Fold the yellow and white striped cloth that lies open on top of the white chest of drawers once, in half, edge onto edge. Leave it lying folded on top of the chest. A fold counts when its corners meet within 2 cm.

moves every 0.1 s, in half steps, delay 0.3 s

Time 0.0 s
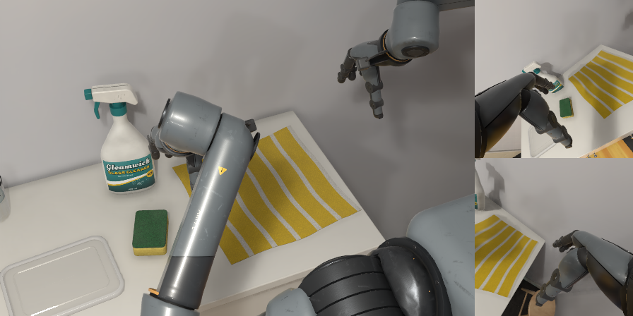C544 R555711507500600499464501593096t517487622i529606624m506607625r482607621e643626462 L475708456499600500536500407096t517513622i529394623m506393625r482393621e471710359

hold
Re491488495
Re480468487
Re471456482
Re466454479
Re464456475
Re462458474
Re462462474
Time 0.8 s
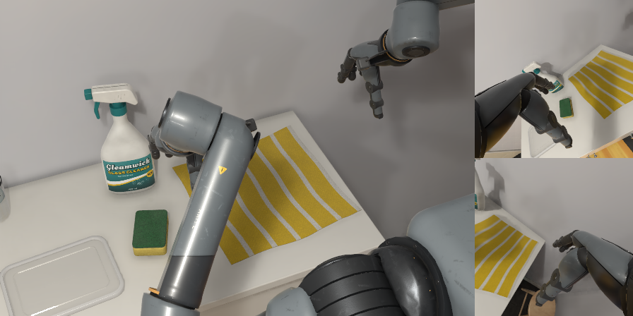C544 R555711507500600499464501593096t517487622i529606623m506607625r482607621e639621460 L475708456499600500535500407096t517513622i529394623m506393625r482393621e471710359

Re472474480
hold
hold
hold
R491502515t500504501i500496501m500495500r500495500e501516514 L501502524t500496501i500504501m500505500r500505500
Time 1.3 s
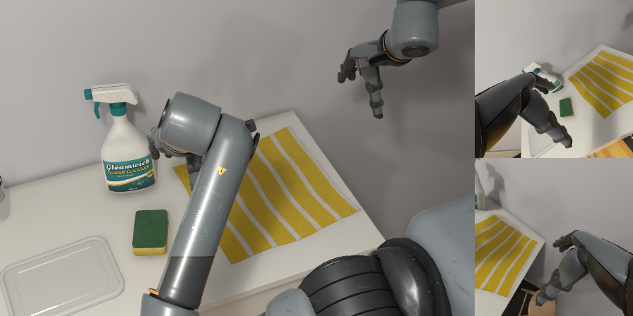C544 R555711507500600499464500593096t517487622i529606623m506607625r482607621e630611454 L475708456500600500535500406096t517513622i529394623m506393625r482393621e471710359

R477504530500498500500t500510502i499490501m500489500r501490500e499534528 L499506551500498500500t500490502i499510501m500511500r501511500
R464506546500496500500t500510501i499489501m500488500r501488500e497548536 L498510576t500490501i499511501m500512500r501512500
R458510556t500512500i499488500m500488500r501489500e485552536 L498514591500496500500t500488500i499512500m500512500r501512500
R457512558500496500500t500511500i499489500m500488500r501488500 L501514597t500489500i499511500m500512500r501512500
R455510554t500512500i499489500m500488500r501488500 L505514595502496501500t500488500i499511500m500512500r501512500
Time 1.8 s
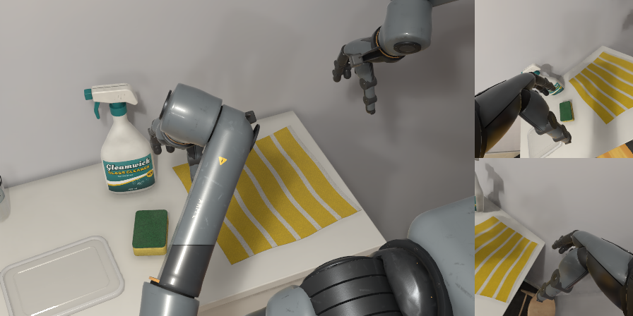C544 R551711511500600499463501593087t517494624i528598625m506599625r483599621e630614457 L475708463500600500536500407087t517506624i528402625m506401625r483401621e470709363

R452508551502496501500t500514500i499489500m500488500r501488500 L507512591t500486500i499511500m500512500r501512500
R452508551t500502500i500500499m500500499r500495500 L508514590502496501500t500498500i500502500m500503500r500505500
R451512552502496501500t500510499i500495499m500498499r500495500 L509516592t500490499i500505499m500502499r500505500
R450514554502496501500t499500500i500497500m500497500r500498500 L510518595503496499500t499500500i500503500m500502500r500502500
R452514555502496501500t500504500i499495501r500496500 L508520594t500496500i500505500m500505500r500504500
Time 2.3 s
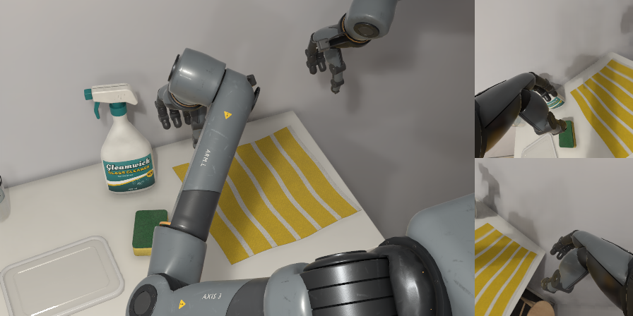C544 R539714526500600499460501592051t517513624i527580625m506580625r484580621e622628465 L475712489500600499539500408051t517487624i527420625m506420625r484420621e473705384

R455514554t500502500i500496500m500496500 L506520590502498501500t500498500r500502500
R462512547503498502500t501509499i500496500m500498500 L503518579502496501500t501486498i499507499
R469510539503496502500t502523496i499488498m500494499 L500516566t500499500i500501500m500501500
R478508531t500502500i500498500m500499500 L494514548t500494500i500504500m500503500
R486508522t499492501i500503500 L492512532t500505501i500498500m500501500
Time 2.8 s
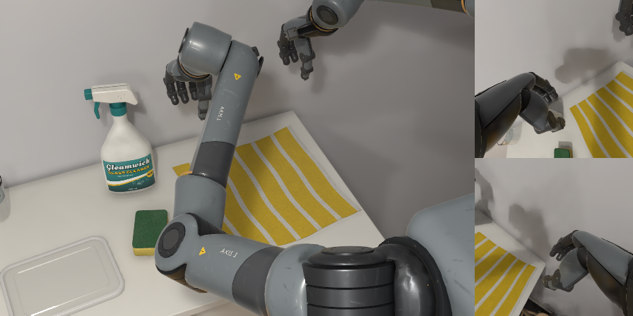C544 R526718541500600499458501591042t517518623i526576625m506577624r485576621e607646468 L476717514500600499542499409041t517482623i526425625m506424624r485424621e482698404

R493504512m500501501 L495508516i500498500
R498500503 Lm500499500
hold
hold
hold
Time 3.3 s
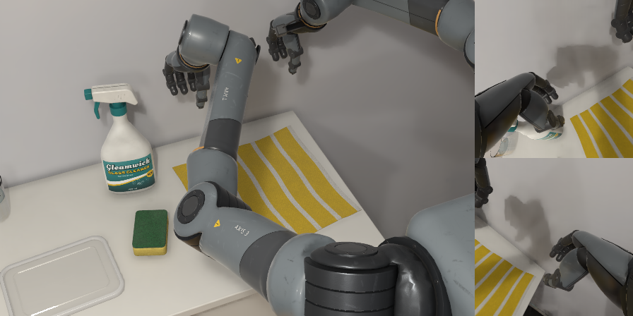C544 R522720547500600500456500590039t517520623i526574624m506575625r485575621e596660464 L474720524500600500543500410038t517480624i526426624m506426624r485424621e488692414

hold
R500502500 L500502500
R500510500e498510499 L500510500e497508501
R500522500e498524499 L500522500e499520502
R498532499e498534499 L500532500e500532500
R500542500e500538500 L500542500e500538500
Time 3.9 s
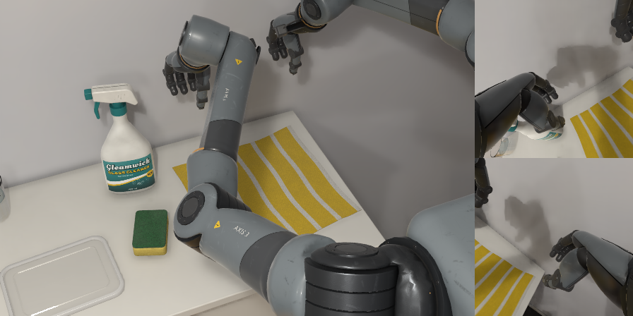C544 R522720547500600500456500590040t517518623i526574624m506575625r485575621e597660465 L475720524500600500544500410040t517481624i526425624m506425624r485424621e488693413

R500550500e498544499 L500548500e501542498
R500544500e498542499 L500544500e502540501
R500534500e500536500 L501534498e500536500
R501530498e500532500 L501530498e499534502
R501534498e500536500 L500534500e499536502
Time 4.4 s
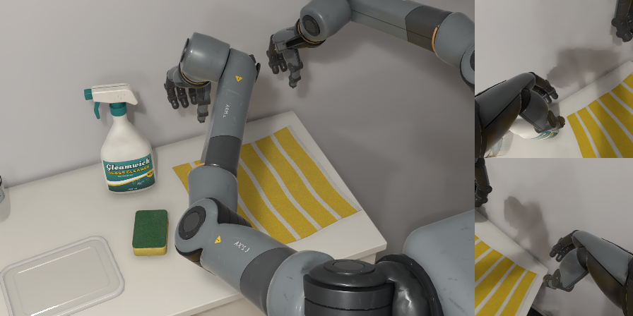C544 R522730547500600500456500590040t517518623i526574624m506575625r485575621e596669464 L474730524500600500544500410040t517481624i526425624m506425624r485424621e488701413

R500538500e500540500 L500540500e499540502
R500542500e500542500 L500542500e500542500
R500538500e500540500 L500538500e500540500
R500538500e500540500 L500538500e500538500
R501536498e500538500 L501536498e500538500
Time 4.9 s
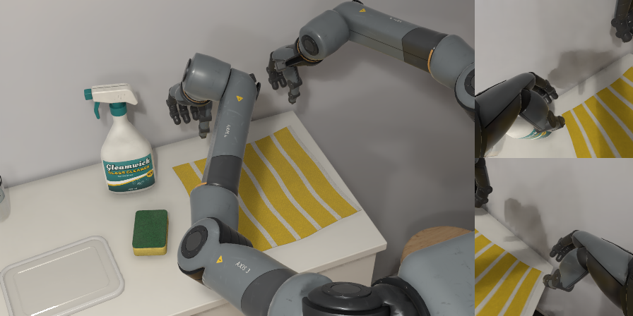C544 R522740547500600500456500590040t517518623i526574624m506575625r485575621e596679464 L475740524500600500544500410040t517481624i526425624m506425624r485424621e488712413

R501534498e500536500 L501534498e500536500
R500536500e498534499 L500536500e502536501
R500538500e498536499 L500538500e502536501
R500532500e500534500 L500534500e499534502
R502532501e500534500 L500532500e499534502
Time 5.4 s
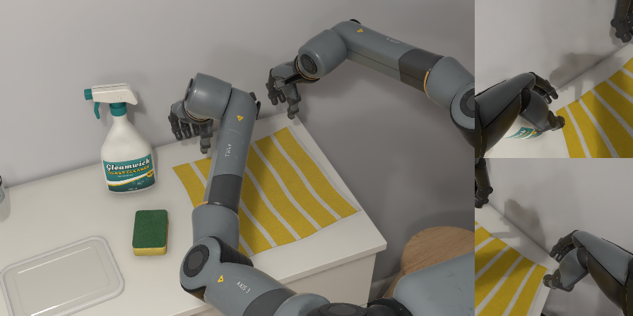C544 R522751547500600500456500590040t517518623i526574624m506575625r485575621e596690464 L475751524500600500544500410040t517481624i526425624m506425624r485424621e488722413

R501536498e500536500 L501534498e499536502
R501534498e500536500 L501534498e500536500
R500532500e500534500 L500532500e499534502
R500524500e500530500 L500526500e498532503
R498514499e502520501 L500514500e499522502
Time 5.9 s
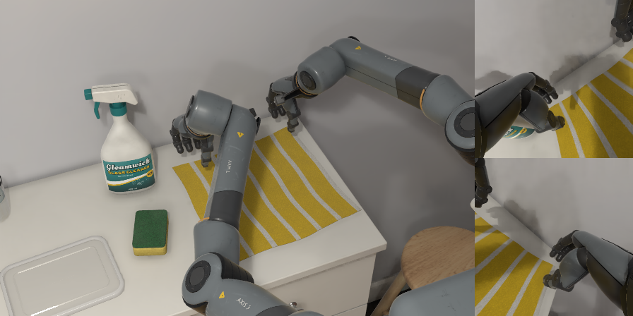C544 R522761547500600500456500590040t517518623i526574624m506575625r485575621e596700464 L475761524500600500543500410040t517481624i526425624m506425624r485424621e488732413

R500504500e501506498
R501500498
hold
hold
hold
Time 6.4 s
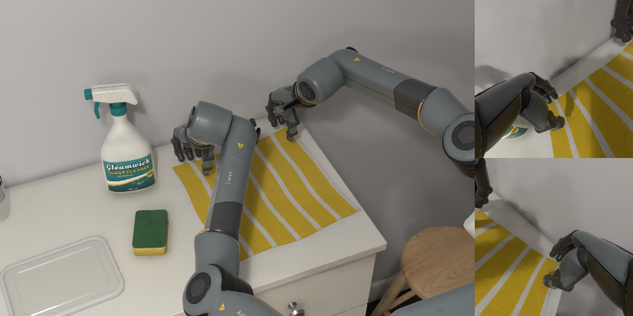C544 R522766547500600500456500590040t517518623i526574624m506575625r485575621e596706464 L475766524500600500543500410040t517481624i526425624m506425624r485424621e488739413

R499510497 L498510499500498500500
R502524489 L496526500
R503532488499498497500 L496534500
R500528493 L497530501
R499522497500500500500 L498522499
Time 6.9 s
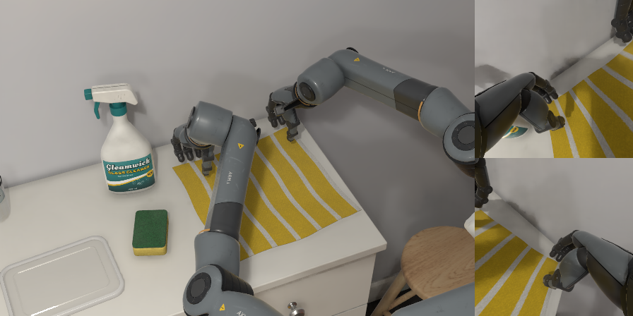C544 R522767547500600500456500590040t517518623i526575624m506575625r485575621e597706465 L474767524500600500544500410040t517481624i526425624m506425624r485424621e488739413

R501514498 L499516497497500501500
R500510500
R498510503 L500514500
R496510502 Lt499501500
R499510502
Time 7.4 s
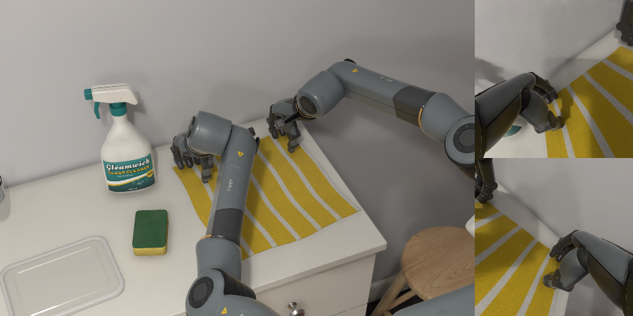C544 R522773545500600500456500590040t517518623i526575624m506575625r485575621e598707465 L474772524500600500544500410040t517481624i526425624m506425624r485424621e489740413

R499510502
Li500500501m500500501
Rm500501500
hold
Lt500501500
R499512502t501505500i500496500m500495500r500495500 Lt500495500i499506500m500505500r500505500
L497514501m500506500
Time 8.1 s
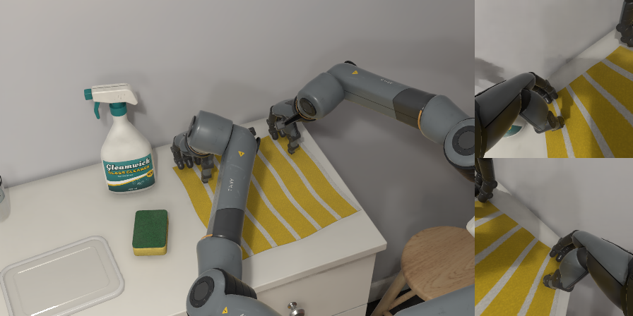C544 R522774545500600500456500590040t516518623i526574624m506575624r485575621e597708465 L474771524499600501544501410040t516481624i526425625m506425625r485424621e489741413

Rm500495500r500495500 Li499507499m500506499r500505500
Rt501504500i500496500m500495500r500494500 Lt500496500i499507500m500506500r500505500
Rt500504500m500495500r500495500 Lt500496500m500505500r500505500
Rt500505500i500496500m500495500r500494500 L500512500t500496500i499505500m500505500r500505500
Ri500496500m500495500r500494500 L500514500t500495500i499507500m500505500r500505500
Rt501506500m500495500r501494500 Li499507500m500505500r500505500
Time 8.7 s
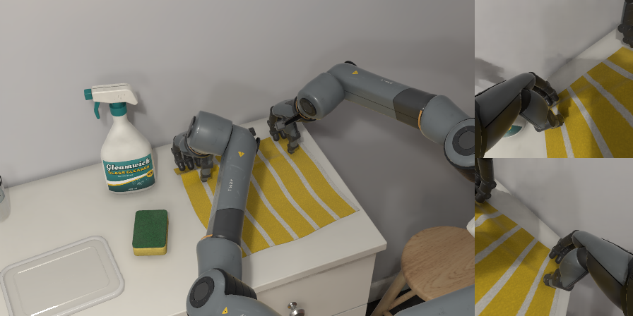C544 R522774545500600500456500590033t516520623i526570624m506569624r485569621e597709465 L474771524500600501544501410028t516477624i525432625m506433624r485431621e489741413

Rt501506500i500496500m500495500r501494500 Lt500495500i499506500m500505500r500505500
Rt501507500m500495500r501494500 Lt500495500i499507500m500505500r500505500
Rt501507500i500496500m500495500r501494500 Lt500495500i499507500m500505500r500506500
Rt501507500i500496501m500495500r501494500 Lt500495500i499507500m500505500r501506500
Rt501508500m500495500r501494499 Lt500495500i499507499m500506500r501506500
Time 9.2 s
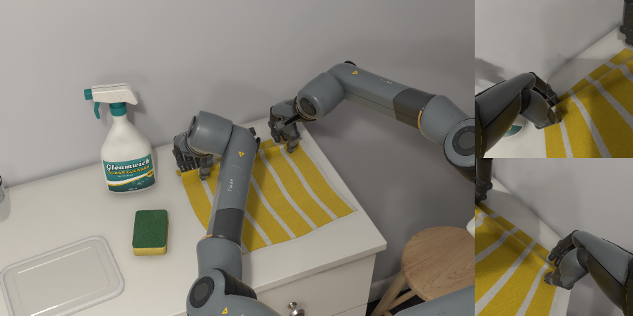C544 R522774544500600500456500590023t516523624i525564624m506561625r486559621e597709465 L474771524500600501544501410013t517470624i525441625m506441625r486439621e489741413

Rt501508499i500495500m500495500r501494499 Lt500494500m500506500r501506500
Rt501509499i499493499m500495499 Lt500494500m500506500r501506500
Rt500508500i499493500m500494500 Lt501492498i500506498m500502499
R500512504t500506500i499495500 Lt503477491i499516494m500506496
Rt500507500i499494499 Lt505464482i498524489m500511494
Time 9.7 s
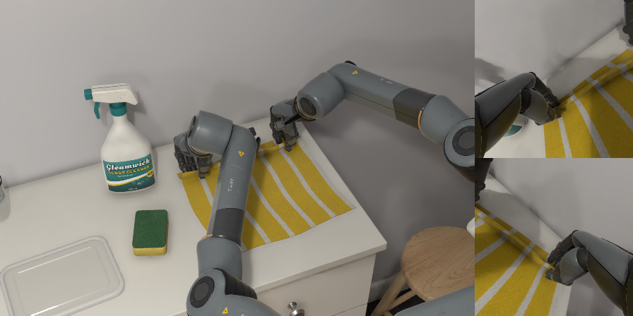C544 R522774544500600500456500590008t516531624i525558625m506553625r487550621e597709465 L474771524500600500544500410000t516464624i524449625m506449625r487448621e489740413

Rt502517494i499490496m500495497 L496512502t506460478i498526487m500513493
Rt504532486i498481492m500490494
Rt506542477i498475487m500486492 Lm500512493
L497512501
hold
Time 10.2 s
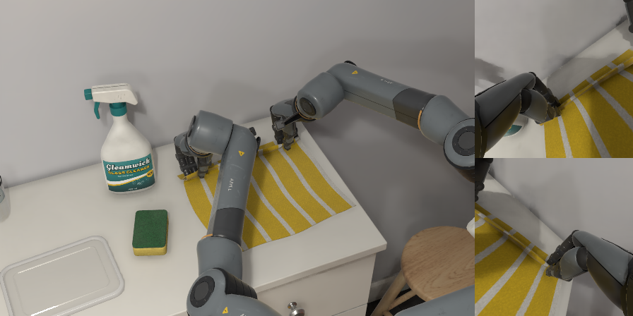C544 R522774544500600500456500590000t517536625i524552625m506549625r487548621e597709465 L474772524500600500544500410000t516462624i524450625m506450625r487452621e489740413

L496514502m500513493
R502514504
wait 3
R501498503 L499498502
R498480503 L501480503
R496456502 L500456504501500498500
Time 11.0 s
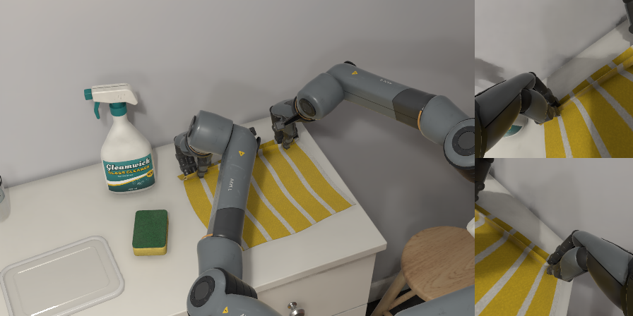C544 R522774544500600500456500590000t516538624i524551625m506549625r487548621e597709465 L474772524500600500544500410000t515461624i524451624m506450625r487452621e489740413

R499436497 L502436501
R502428497 L502428497
R501436498 L501436498
R500464500 L499464502
R499490502 L499490502
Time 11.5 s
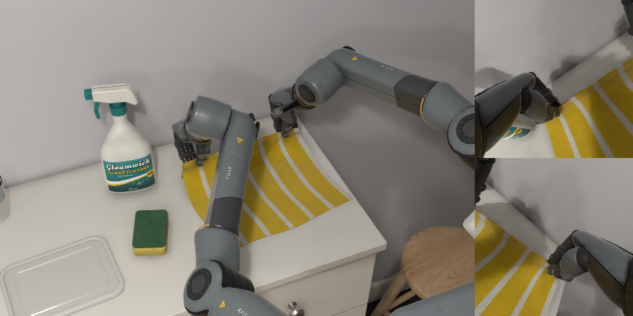C544 R521764545500600500456500590000t516538624i524551625m506549625r487548621e598703465 L474762524501600500544500410000t515461624i524451624m506450625r487452621e488737414

hold
hold
hold
R500470496 L500470496
R502438492 L500438493
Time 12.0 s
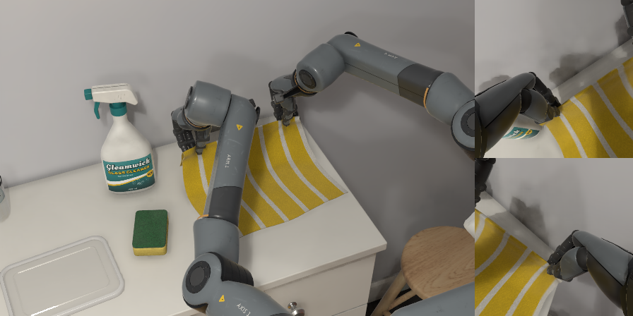C544 R521757545500600500456500590000t516538624i524551625m506549625r487548621e599699465 L474755524500600500544500410000t515461624i524451624m506450625r487452621e488734416

R503414488 L502414489
R504404486 L503404488
R502400485497502501500 L502398485
R503400483 L501400484
R503402480500500500500 L502400482e495446511
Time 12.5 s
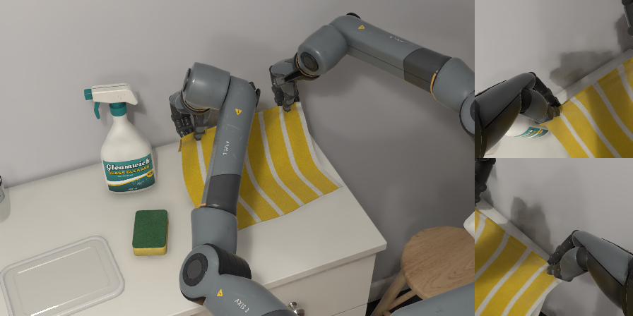C544 R521743543500600500456500590000t516538624i524551625m506549625r487548621e601692465 L475741523500600500544500410000t515461623i524451624m506450625r487452621e487730417

R506402475 L506402478e496448507
R511404467 L510404469e494452506
R516416456 L516414458
R525456440 L525454440
R533500427e581438487 L533498427
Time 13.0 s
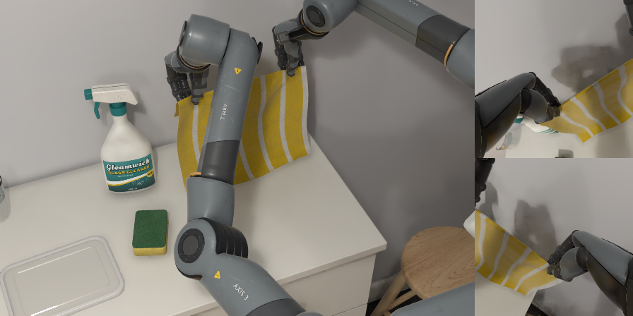C544 R522716538500600500456500590000t516538624i524551625m506549625r487548621e603679462 L476713517500600500544500410000t515461623i524451624m506450625r487452621e486717420

R535538428e579452485 L533538427
R532562433 L530562432
R529576438 L528576435
R527578441 L528578440
R528580442 L527580441498498499500e480562445
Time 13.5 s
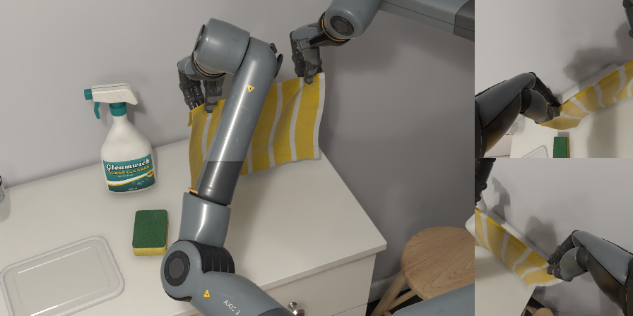C544 R531712520500600500456500590000t516538624i524551625m506549625r487548621e619663458 L484710500500600501544501410000t515461623i524451624m506450625r487452621e481722414

R526580443 L526582443e461540429
R524580446 L526586446e461530426
R521580450 L524586449e477538434
R519572462 L520576460
R513558475e493498500 L514558473
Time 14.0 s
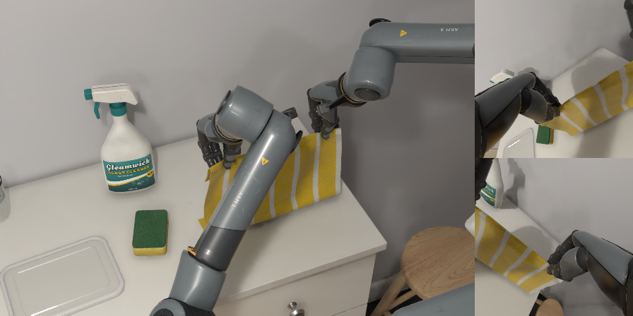C544 R538734504500600500456500590000t516538624i524551625m506549625r487548621e631660456 L491731484499600501545501411000t515461623i524451624m506450625r487452621e474739399

R507532488 L507532488
hold
R501500498 L501502498
hold
R500500500 L500500500
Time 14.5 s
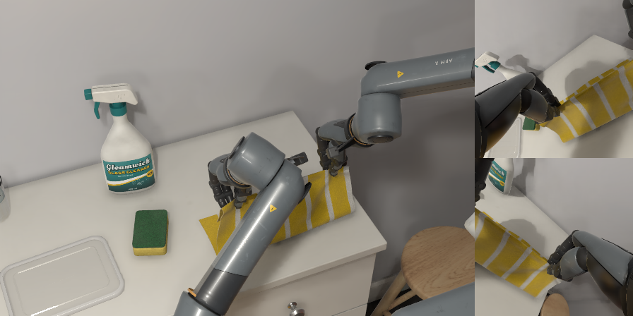C544 R542749497500600499456500590000t516538624i524551625m506549625r487548621e630660456 L495746476500600500545500411000t515461623i524451624m506450625r487452621e471748386

hold
hold
hold
hold
hold
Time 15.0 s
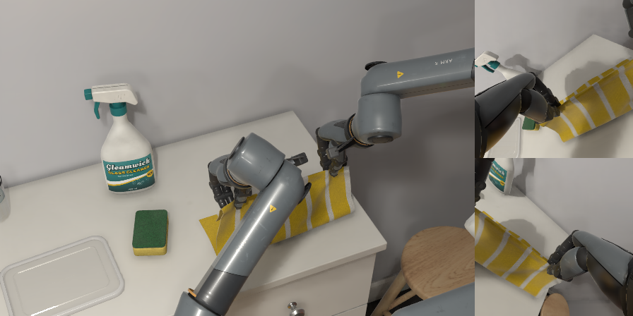C544 R542749497500600499456501590000t516538624i524551625m506549625r487548621e630660456 L495746476500600500545500410000t515461623i524451624m506450625r487452621e471748386

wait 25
R499514502507502504500 L499514502508502502500
R498528508516502508500 L498528508515502507500
R491536518523502509500 L491536518521502511500
R486536531526502511500 L484536530526502511500
R480534540529502513500 L480536540528504512500
R481530542530504512500 L480532544528504512500
R484528537526504511500 L483530539526502511500
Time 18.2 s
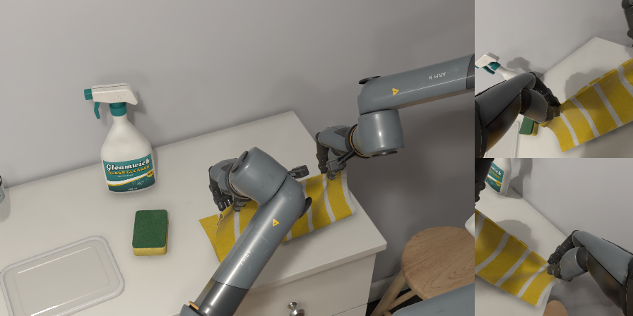C544 R541754499495599509457490590000t516538624i524551625m506549625r487548621e626659456 L494751479495599510543511410000t515461623i524451625m506450625r487452621e471751381

R488526530523502509500 L488528530523502509500
R493524519519502507500 L494524517519502507500
R496522507513502506500 L499524506514502504500
R499524497502500501500 L501526498502500501500
R504526493490500496500 L501526494490500496500
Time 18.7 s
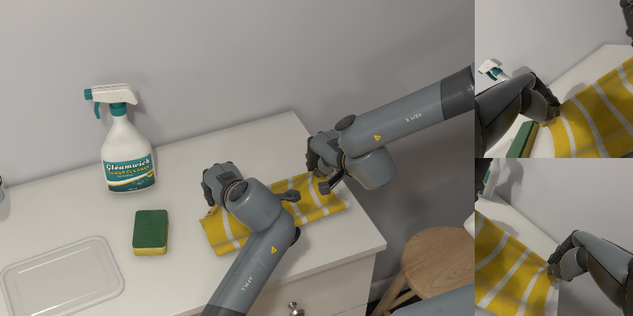C544 R536762510486593532461464585000t516538624i524551625m506549625r487548620e616665459 L489760490485593532538536415000t515461623i524451624m506450625r487452621e472755375

R507524493481502493500 L502522492480500490500
R507520493474500489500 L504520490474500489500
R505516491472500488500 L506516490472500488500
R505514491474500489500 L505514491474500489500
R501508494483500494500e498500499 L503508495483500494500
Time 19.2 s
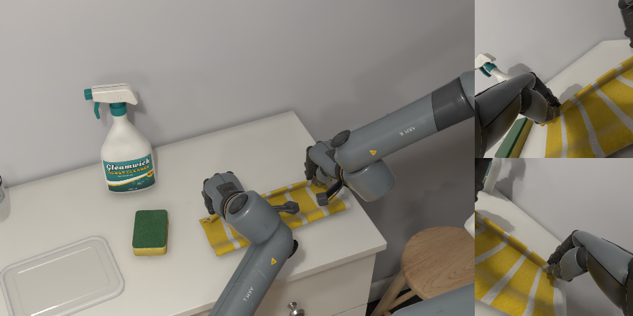C544 R536769509487594530462467586000t516538624i524551625m506549625r487548620e614669461 L489767490487594530538533414000t515461623i524451624m506450625r487452621e474757373

hold
L501500498498500499500
hold
hold
hold
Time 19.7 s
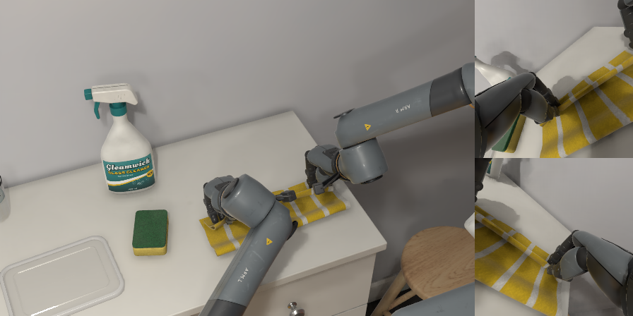C544 R537772507494599513460486591000t516538624i524551625m506549625r487548620e614669460 L490770487494599513540514409000t515461623i524451624m506450625r487452621e473755378

R501482498495500497500 L500480500494500499500e493484512
R504460493487498494500 L499458497489500495500
R509442482485498493500 L504438490487500494500
R515438472485500493500 L511430479485500493500
R518440464489500495500 L517430466489500495500
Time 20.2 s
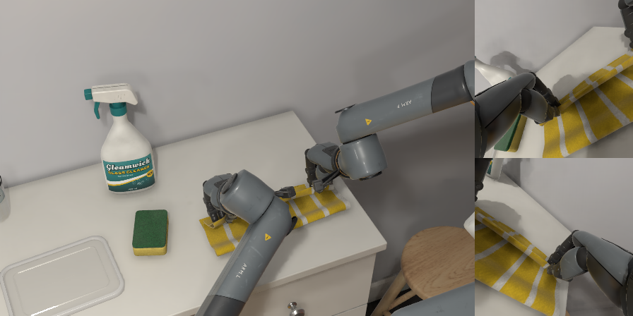C544 R537769507496599510460489591000t516539624i524551625m506549625r487548620e614668460 L490767487496599510540511409000t515461623i524451624m506450625r487452621e473754379

R519450458492500498500 L520444456494500499500
R521476454500500500500 L521474450502500501500
R520504460510500504500 L519504453510500504500
R506522487519500507500 L505522484518500509500
R491532518527500510500 L489534521524500510500
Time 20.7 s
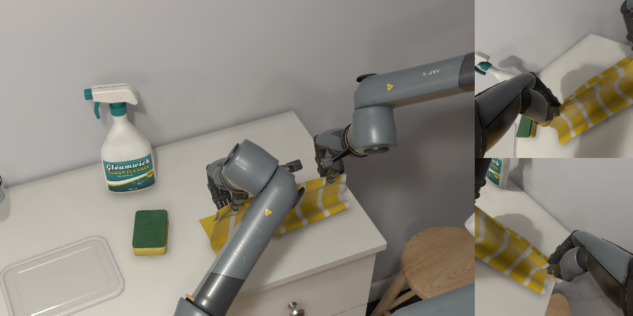C544 R542755498499600501459499591000t516539624i524551625m506549625r487548620e625661457 L495751479499600502540502409000t515461623i524451624m506449625r487452621e471749384

R480536540529500511500e447512502 L479540546528500512500
R478538547528500512500 L475540553528500512500
R480532544526500511500 L478538547524500510500
R485528533518500509500 L484536537519500507500
R491526518505500503500 L492532521508500502500e503504495
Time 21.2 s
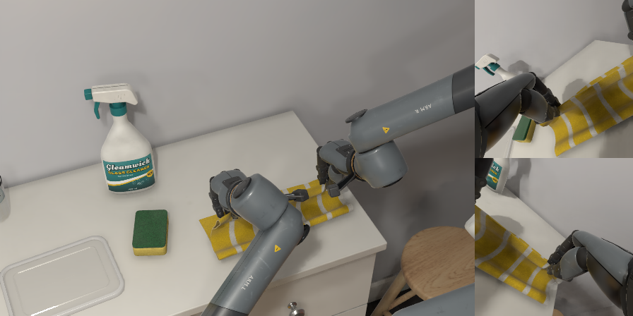C544 R540762500491597521460477589000t516539624i524551625m506549625r487548620e619659454 L493758481490597521539524411000t515461623i524451624m506450625r487452621e471754375

R499528506493502496500 L497530505492500498500
R502526501480502490500 L499526502480500490500
R501522498474500489500 L500522500474500489500
R500510500481498493500e509508508 L502510501481500493500
hold
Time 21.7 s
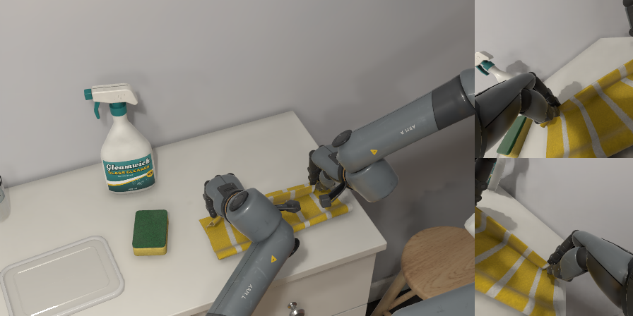C544 R538770506489596526461472588000t516538624i524551625m506549625r487548620e613666458 L490767488488596526539529412000t515461623i524451624m506450625r487452621e472756373

L501500498
hold
hold
hold
R503482499494502499500 L500480500493500496500
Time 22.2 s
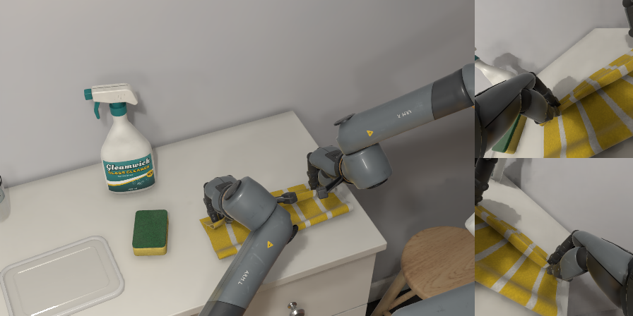C544 R538772506493599515459483590000t516539624i524551625m506549625r487548620e613668460 L490770488493599515540517410000t515461623i524451624m506450625r487452621e473754377

R505460496487502494500 L503458495485500493500
R508442486483502494500 L508438484484502492500
R512432472481500493500 L513426471482500491500
R520428456485500493500 L520420456485500493500
R527436444490500496500 L527426444
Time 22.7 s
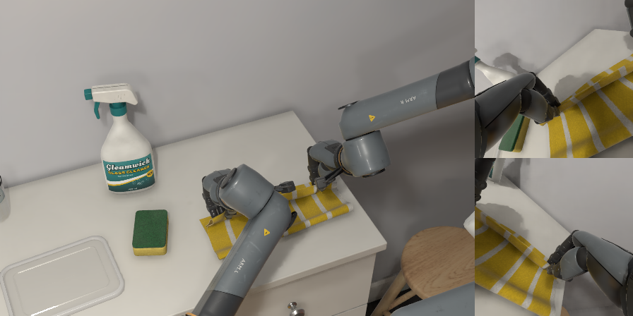C544 R538766505496599510460490591000t516539624i524551625m506549625r487548620e616665459 L491764487496600509540509409000t515461623i524451624m506449625r487452621e472752380

R527466441500500500500 L528460440499500502500
R525504447508500502500 L524500446505500503500
R513532471516500505500e487490490 L512534470516500508500
R500544496525500509500e474508505 L499550497524500510500e494522438
R491540518530500512500 L488550523530500512500
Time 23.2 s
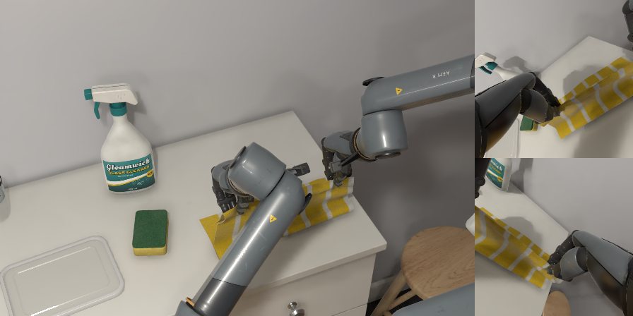C544 R545753492498600503460497592000t516539624i524551625m506549625r487548620e628657454 L497748473499600503540503409000t515461623i524451624m506449625r487452621e470748382

R485530533532500513500 L481540538534500514500
R485522536534500514500 L482532541534500514500
R487520529533500515500 L483528534531500514500
R493524512 L491528518518500509500
R501530498 L499530502
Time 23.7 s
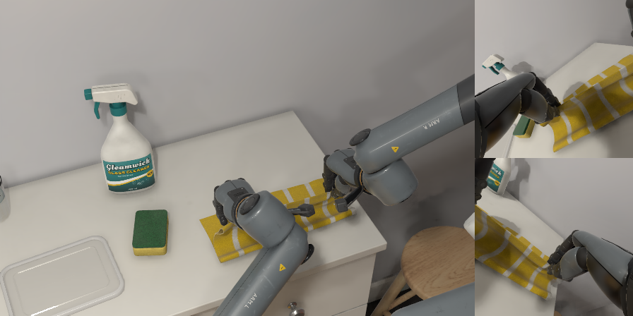C544 R543762495489596527462470588000t516538624i524551625m506549625r487548620e621659455 L495759477488595528539530413000t515461623i524451624m506449625r487452621e470754369

R507532488497500498500 L504530493497500498500
R508528484493500496500 L506526490493500496500
R505520491493500496500 L504518493491500495500
R500512504492500498500 L499510502490500496500
R493504519490500496500 L491502518492500498500
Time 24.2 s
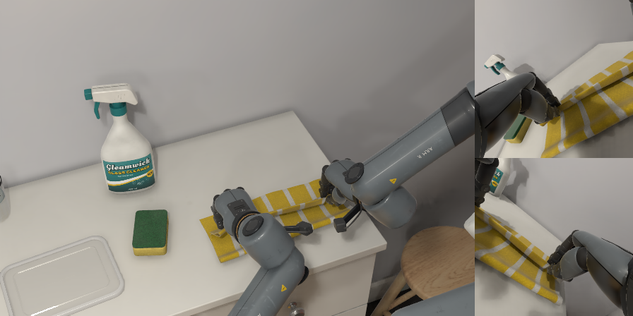C544 R542769496484592536463461584000t516538624i524551625m506549625r487548620e616666459 L494767480484592536537539416000t515461623i524451624m506449625r487452621e472758364

R488502530489500495500 L486500531492500498500e494486532
R484502537487500494500 L483500534489500495500
R484502537485500493500 L483500534485500493500
R487502532484500492500 L486500531484500492500
R489500526485500493500 L488500523485500493500
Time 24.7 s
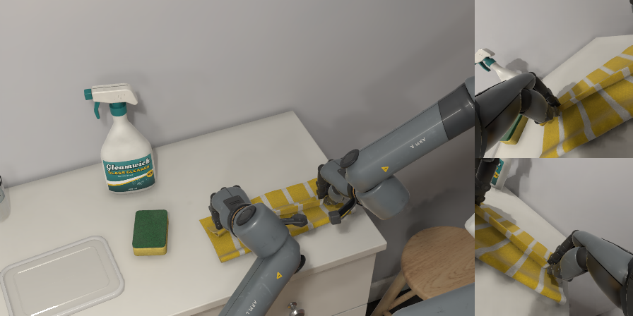C544 R541772500488595527462470587000t516539624i524551625m506549625r487548620e615667459 L492769484488595528539530413000t515461623i524451624m506449625r487452621e472757368

R493498515490500496500e494500499 L494500510490500496500
hold
L500498500
hold
L500500500
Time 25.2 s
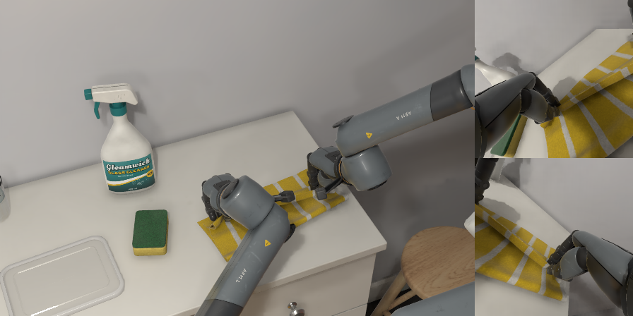C544 R538772506493598516461483590000t516539624i524551625m506549625r487548620e613668460 L489770489493598516540517410000t515461623i524451624m506449625r487452621e472754377

hold
R501486498509494505500 L502496497503496502500
R502468497518488509500 L501490494509490505500
R500458496526486511500 L505486489513486506500
R500460496529486513500 L506486487516486508500
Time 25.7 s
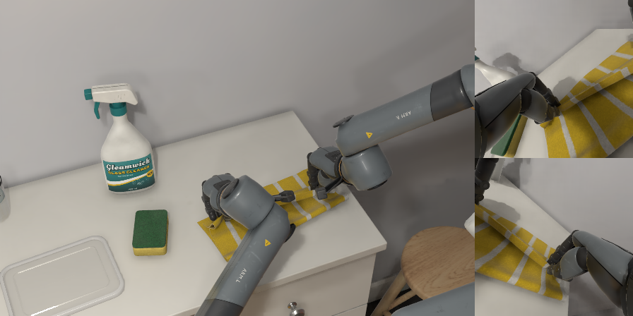C544 R538772506492598517460481590000t516539624i524551625m506549625r487548620e613668459 L489769489493598517540518410000t515461623i524451624m506449625r487452621e472754378

R498468499528488515500 L506488487515488509500
R494478501526488516500 L504490490512488507500
R496490502519492512500 L503496495507492504500
hold
hold
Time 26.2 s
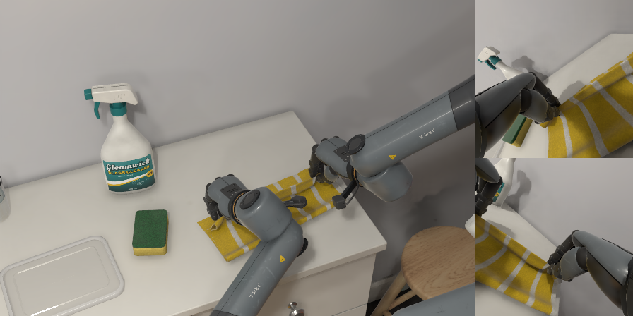C544 R537762506477590538454456577000t516538624i524551625m506549625r487548620e619665459 L490766487484595527549532419000t515461623i524451624m506449625r487452621e473756375

hold
hold
hold
R500506504507500504500 L500498500503498502500
R493516503511498509500e476514504 L500498500507498504500
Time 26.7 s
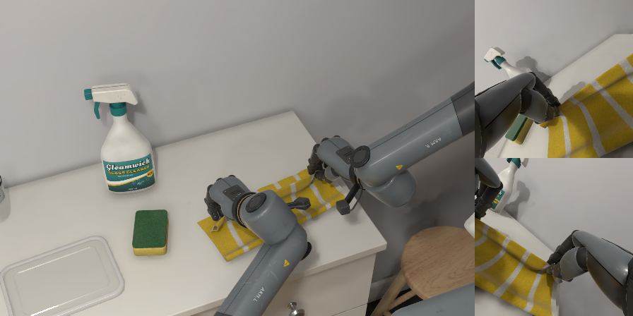C544 R536761506473587542453450573000t516538624i524551625m506549625r487548620e621666460 L490766486482594529550534421000t515461623i524451624m506449625r487452621e474757375

R489528495511498509500e401482467 L500500500509500505500
R492518505515500509500e332462418 L498500499509500505500
R495506516523502512500e328490409 L495502497512500507500
R495508516527502514500e375530440 L496504495514500508500
R498516511519500512500e432540477 L503506499512500507500
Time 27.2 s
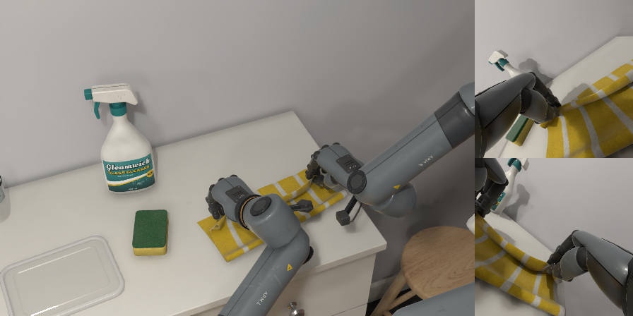C544 R535765507468582547456443569000t516538624i524551625m506549625r487548620e612666458 L491765487478592533549540423000t515461623i524451624m506449625r487452621e474758374

R504520505 L507510500509500505500
R507518497498500499500 L507512497502500501500
R507514488491502492500e511492505 L505508491495500497500
R508508484482502487500 L505508489489500491500
R509506485474500484500 L504506490485500491500
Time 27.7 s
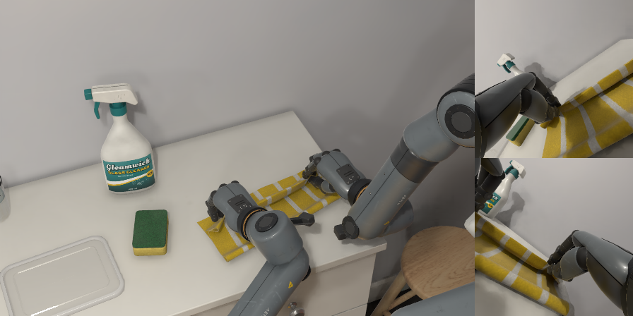C544 R535769510461571558462430560000t516539624i524551625m506549625r487548620e584670445 L490767486473587541547549427000t515461623i524451624m506449625r487452621e474759370

R509506489471500482500e531464496 L506504494485500491500
R507504493473500483500e536470503 L505502496486500492500e495492511
R502500497483500490500e522482502 L501502498491500495500
hold
L498500499
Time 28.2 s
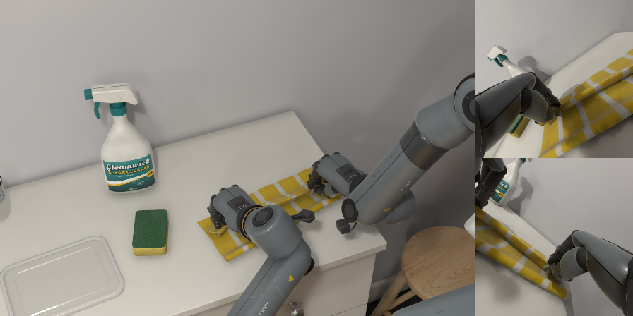C544 R537772506473586543454449573000t516539624i524551625m506549625r487548620e589664445 L492769484480593531550537422000t515461623i524451624m506449625r487452621e475759371

hold
R503500499
R503500499505498503500 L502498501503500502500
R502500501517498510500e510520522 L501498503509500505500
R501502503526500516500e492532521 L498498503514500508500
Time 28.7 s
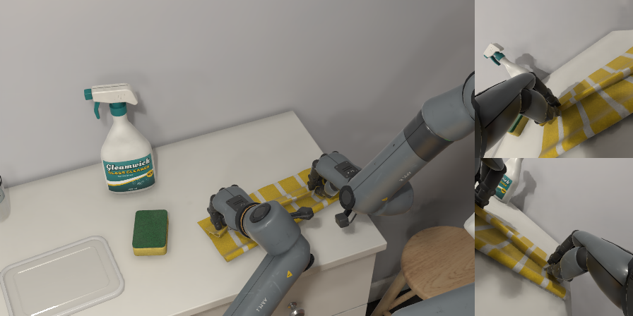C544 R537772505475589538452454575000t516539624i524551625m506549625r487548620e592662445 L492769483482594529551534421000t515461623i524451624m506449625r487452621e474758372

R499502506527500517500e454538495 L496500507514500508500
R493502507526500516500e440538479 L495502509510500506500
R488500512515500509500e460528485 L492502509
R492500514507500504500e485516498 L492500509
Re496506502
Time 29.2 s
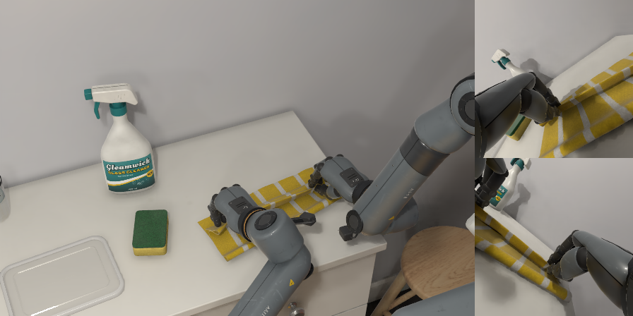C544 R537771507466577553458436565000t516539624i524551625m506549625r487548620e589667447 L491769485476590537548544424000t515461623i524451624m506449625r487452621e474759370

hold
hold
hold
hold
hold
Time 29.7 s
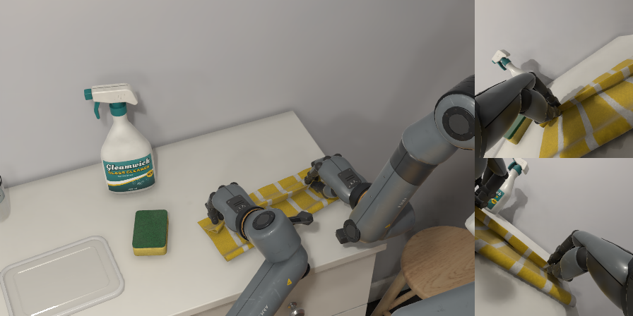C544 R536771509463573557460432561000t516539624i524551625m506549625r487548620e584671445 L490769487476589538548545425000t515461623i524451624m506449625r487452621e474759370

R498500508488500493500e520484505 L497500505494500499500
R492498514474502484500e540470511 L494500510487500494500
R491498515470502484500e544468513 L493500512485500491500
R493500515471500482500e536476510 L494502510485500491500
R493498515471500482500e526480504 L495502509485500491500
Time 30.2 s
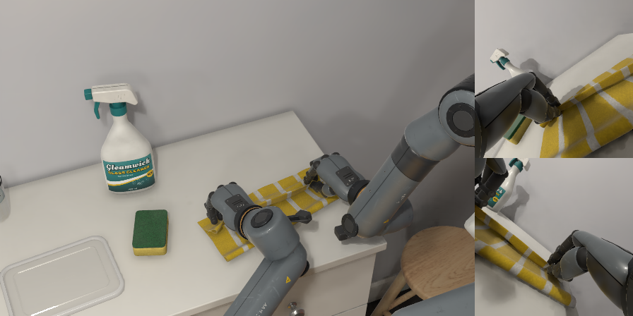C544 R535772510466578553458437565000t516539624i524551625m506549625r487548620e585670446 L489769487477591535549542424000t515461623i524451624m506449625r487452621e474759371

R494498513473500483500e514484497 L496500507485500491500
R495500511473500483500e497488489 L497502505483500490500
R495500509474500484500e488494485 L497500505485500491500
R492498505485498491500e490496489 L498500503491500495500
Re496498495
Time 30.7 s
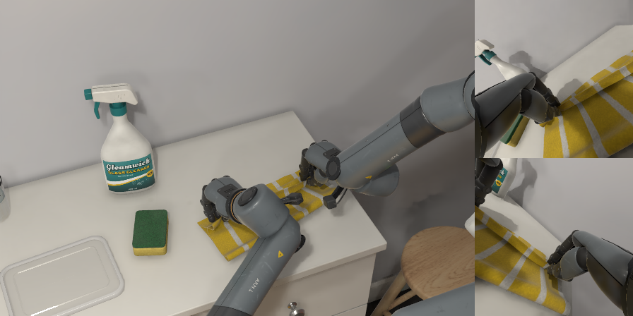C544 R533772513481593530450464579000t516539624i524551625m506549625r487548620e593664448 L488770489486597521552526419000t515461623i524451624m506449625r487452621e474756377

R501498498498500499500
L501498498
R500500500
hold
R502500501502500501500
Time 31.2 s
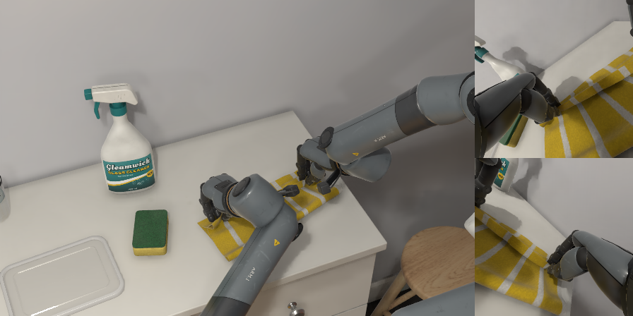C544 R533772513486597521448475582000t516539624i524551625m506549625r487548620e591663446 L488770489489598516553519417000t515461623i524451624m506449625r487452621e474755380

R504494498512500507500e549504535
R505488496522500514500e577512554
R501482503527500517500e569522552
R495480509531500519500e544526539
R490488513532500520500e505530522
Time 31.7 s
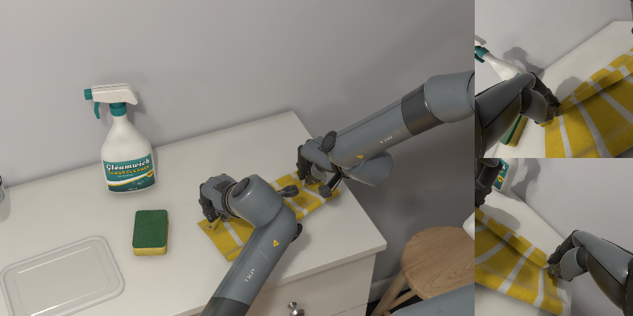C544 R533771513483595526449469580000t516539624i524551625m506549625r487548620e595663449 L488770489489598516553519417000t515461623i524451624m506449625r487452621e474755380

R487500510531500519500e431518479
R488508509529500518500e372518438
R490506508526500516500e389528444
R497506501512500507500
R508510495497500498500e499502502
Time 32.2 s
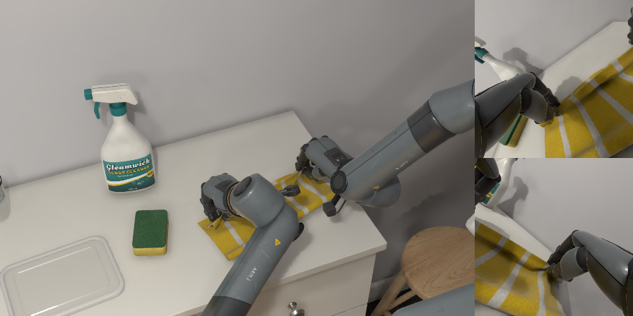C544 R531768517468580550457440568000t515539624i524551625m506549625r487548620e599669455 L488770490489598516553520417000t515461623i524451624m506449625r487452621e474755380

R514512492486500492500e524488510
R511510490480500487500e535478512
R506506490474500484500e537474509
R504502490476500485500e530476504
R503500495485500491500e518486502
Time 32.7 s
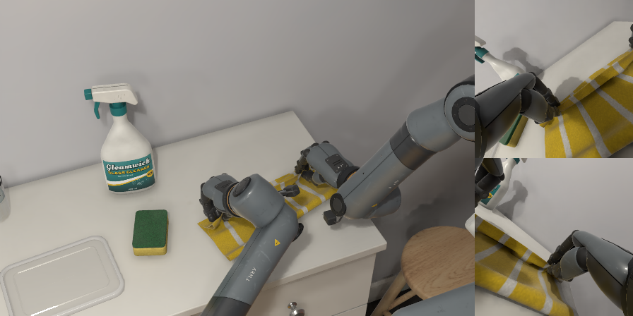C544 R531771516467580551457440567000t515539624i524551625m506549626r487548620e588671449 L488770490489598516553520417000t515461623i524451624m506449625r487452621e474755380

hold
hold
R500500500
R499498497
R499486497503500502500e516496508
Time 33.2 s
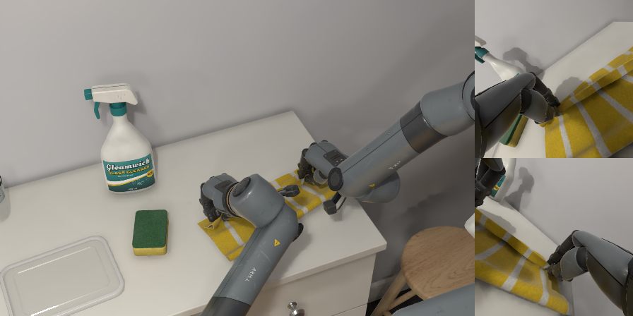C544 R532772514475588539452453575000t515539624i524551625m506549626r487548620e594666450 L488770489489598516553520417000t515461623i524451624m506449625r487452621e474755380

R497476501510500506500e531498519
R495480511517500510500e528514527
R488490519522500514500e501526517
R483498525522500514500e450526486
R484502523517500510500e423524464
R485504517512498507500e441522473
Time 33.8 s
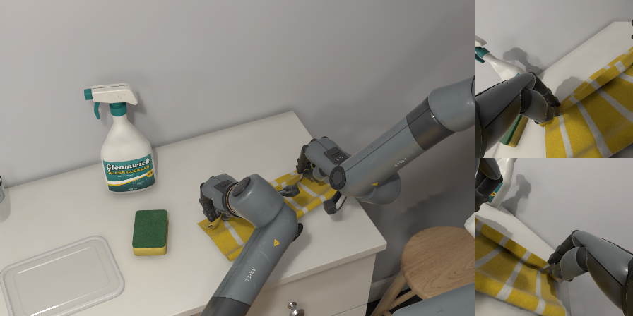C544 R531768515471584545455446571000t515539624i524551625m506549626r487548620e599667453 L488770489489598516553520417000t515461623i524451624m506449625r487452621e474755380

R494506510e471518489
R504510500500502500500e494508501
R509512494493502496500e512496507
R510510487486500492500e524486510
R510510483481500488500e533480511
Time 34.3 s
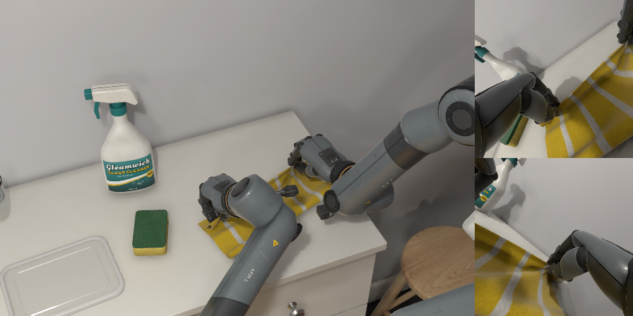C544 R527768520464575555459434563000t515539624i524551625m506549626r487548620e586673449 L488770489489598516553520417000t515461623i524451624m506449625r487452621e474755380

R509506485477500484500e535474508
R508502491475500483500e528474501
R503498495483500490500e515482498
R502500497
hold
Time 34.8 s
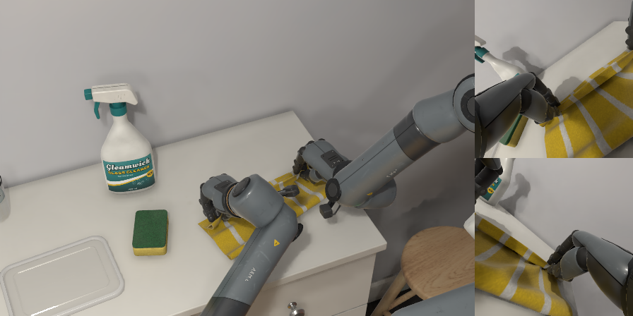C544 R530772517472585545454447571000t515539624i524551625m506549626r487548620e593669451 L488770489489598516553520417000t515461623i524451624m506449625r487452621e474755380

hold
R499498502t507538479i498476488m500487492r500501501 Lt508463480i498523488m500513493
R499496502499500502500t505524488i499488494m500497496r499508502e514500508 L500500500498500499500t505476489i499510495m500503496r499492501
R499496502t502498498i501509500m500514499r498517501e520502513 L500498500t503503499i501489501m500487500r498479502
R501498503t502481500i502522499m500526501r498527501e517502510 Lt502520501i502477501m500478500r498479500
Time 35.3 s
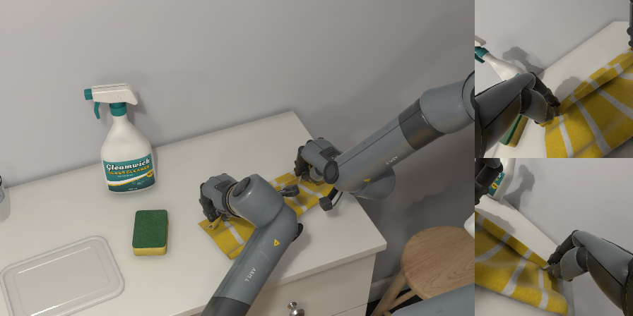C544 R531772516476589539452454575000t515539624i524551625m506549626r487548621e595667451 L488770489489598516553520417000t515461623i524451624m506449625r487452621e474755380

R500498504t502476501i502522500m500522500r498518499e515502509 Lt502524501i502476499m500480500r498482499
R498494503t500481501i502516499r499510499e515500509 L500498500m500487500r499490498
R497494501t500493500i501506500m500503499e514500508 Lt500507499i501494499m500495499
R499494502i500501500e515500507 L500496500t500501500m500499500
R501490503498500499500e516496505 L501492498
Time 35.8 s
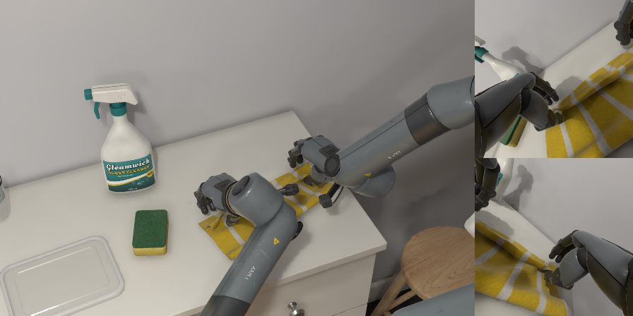C544 R530771517475589538452454575035t517522623i526573625m506574625r485573622e598668453 L488770489490598515553519417035t517479624i526428625m506427625r485428622e474755381

R500484500495500497500e516488501 L500484500
R501468498491500495500e519476493 L500468500
R504454498490500494500e522466483 L501450498
R508434491486500492500e529452476 L504428493498500499500
R513422482485500491500e536442468 L508416486497500498500
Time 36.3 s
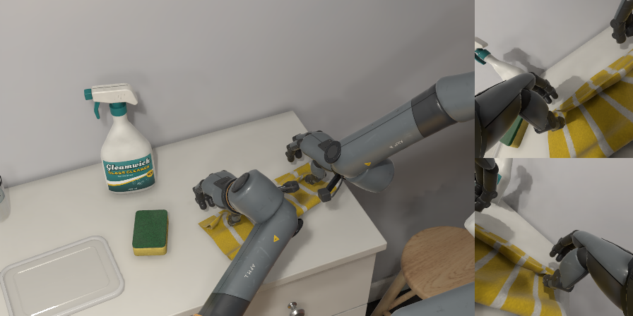C544 R530768517477590536451457576041t517518623i526575625m506575625r485575621e602667455 L488767489490598516553519417041t517482624i526425624m506425625r485425621e474754381

R519418469485500491500e549444467 L517414473495498497500
R523426458485498491500e567456475 L525422459493500496500
R527440453485498491500e580474493 L530438455491500495500
R527456456485500493500e583492506 L528454458491500495500
R524476465489500495500e563504508 L522472469493500496500
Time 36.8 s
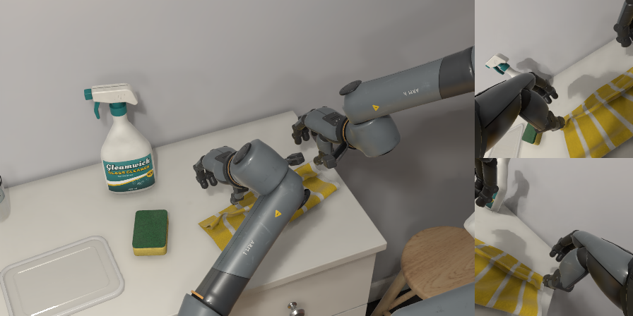C544 R534749512484596525449471581040t517518623i526575625m506575625r485575621e612654449 L491747485492599513554516417041t517482624i526425624m506425625r485425621e472749387

R516490477493498496500e539506505 L514488478495500497500
R507496488 L505496489497500498500
hold
R500502500498500499500
R500502500
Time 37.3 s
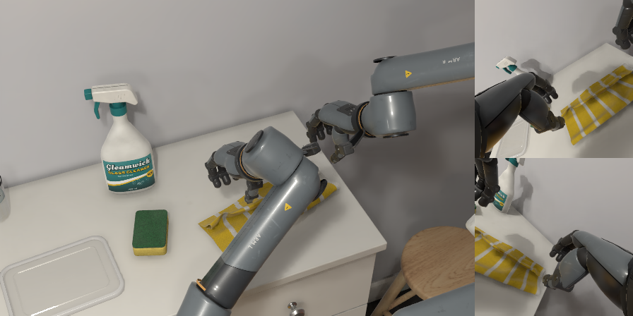C544 R540740502489598516447480582040t517518623i526575625m506575625r485575621e629651448 L497738476495600508554509416041t517482624i526425624m506425625r485425621e473747390

hold
hold
hold
hold
hold
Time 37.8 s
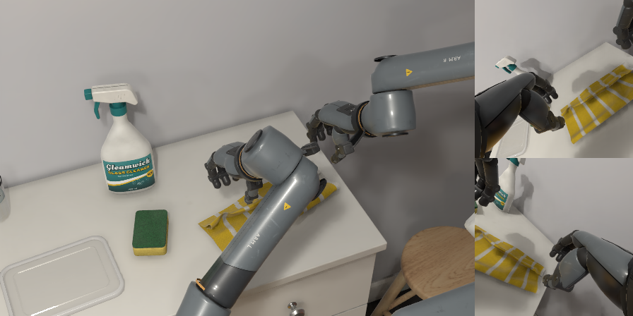C544 R540740502489598516446481582040t517518623i526575625m506575625r485575621e630651449 L497738476495600507554509416041t517482624i526425624m506425625r485425621e473747390

hold
hold
hold
hold
hold
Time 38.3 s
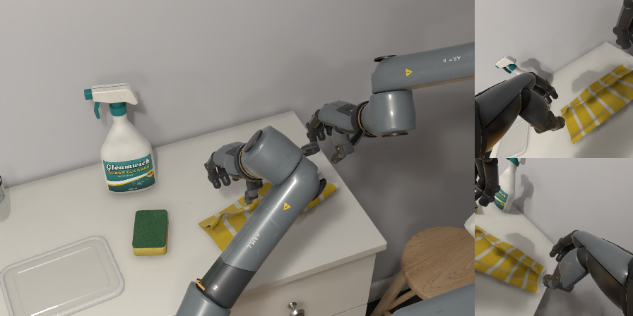C544 R540740502489598516446481582040t517518623i526575625m506575625r485575621e630651449 L497738476495600507554509416041t517482624i526425624m506425625r485425621e473747390

hold
hold
hold
hold
hold
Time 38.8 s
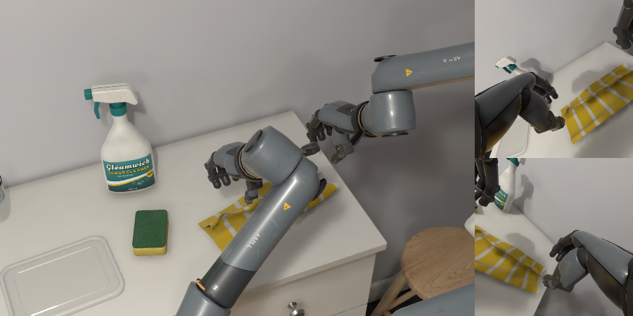C544 R540740502489598516446481582040t517518623i526575625m506575625r485575621e630651449 L497738476495600507554509416041t517482624i526425624m506425625r485425621e473747390

done
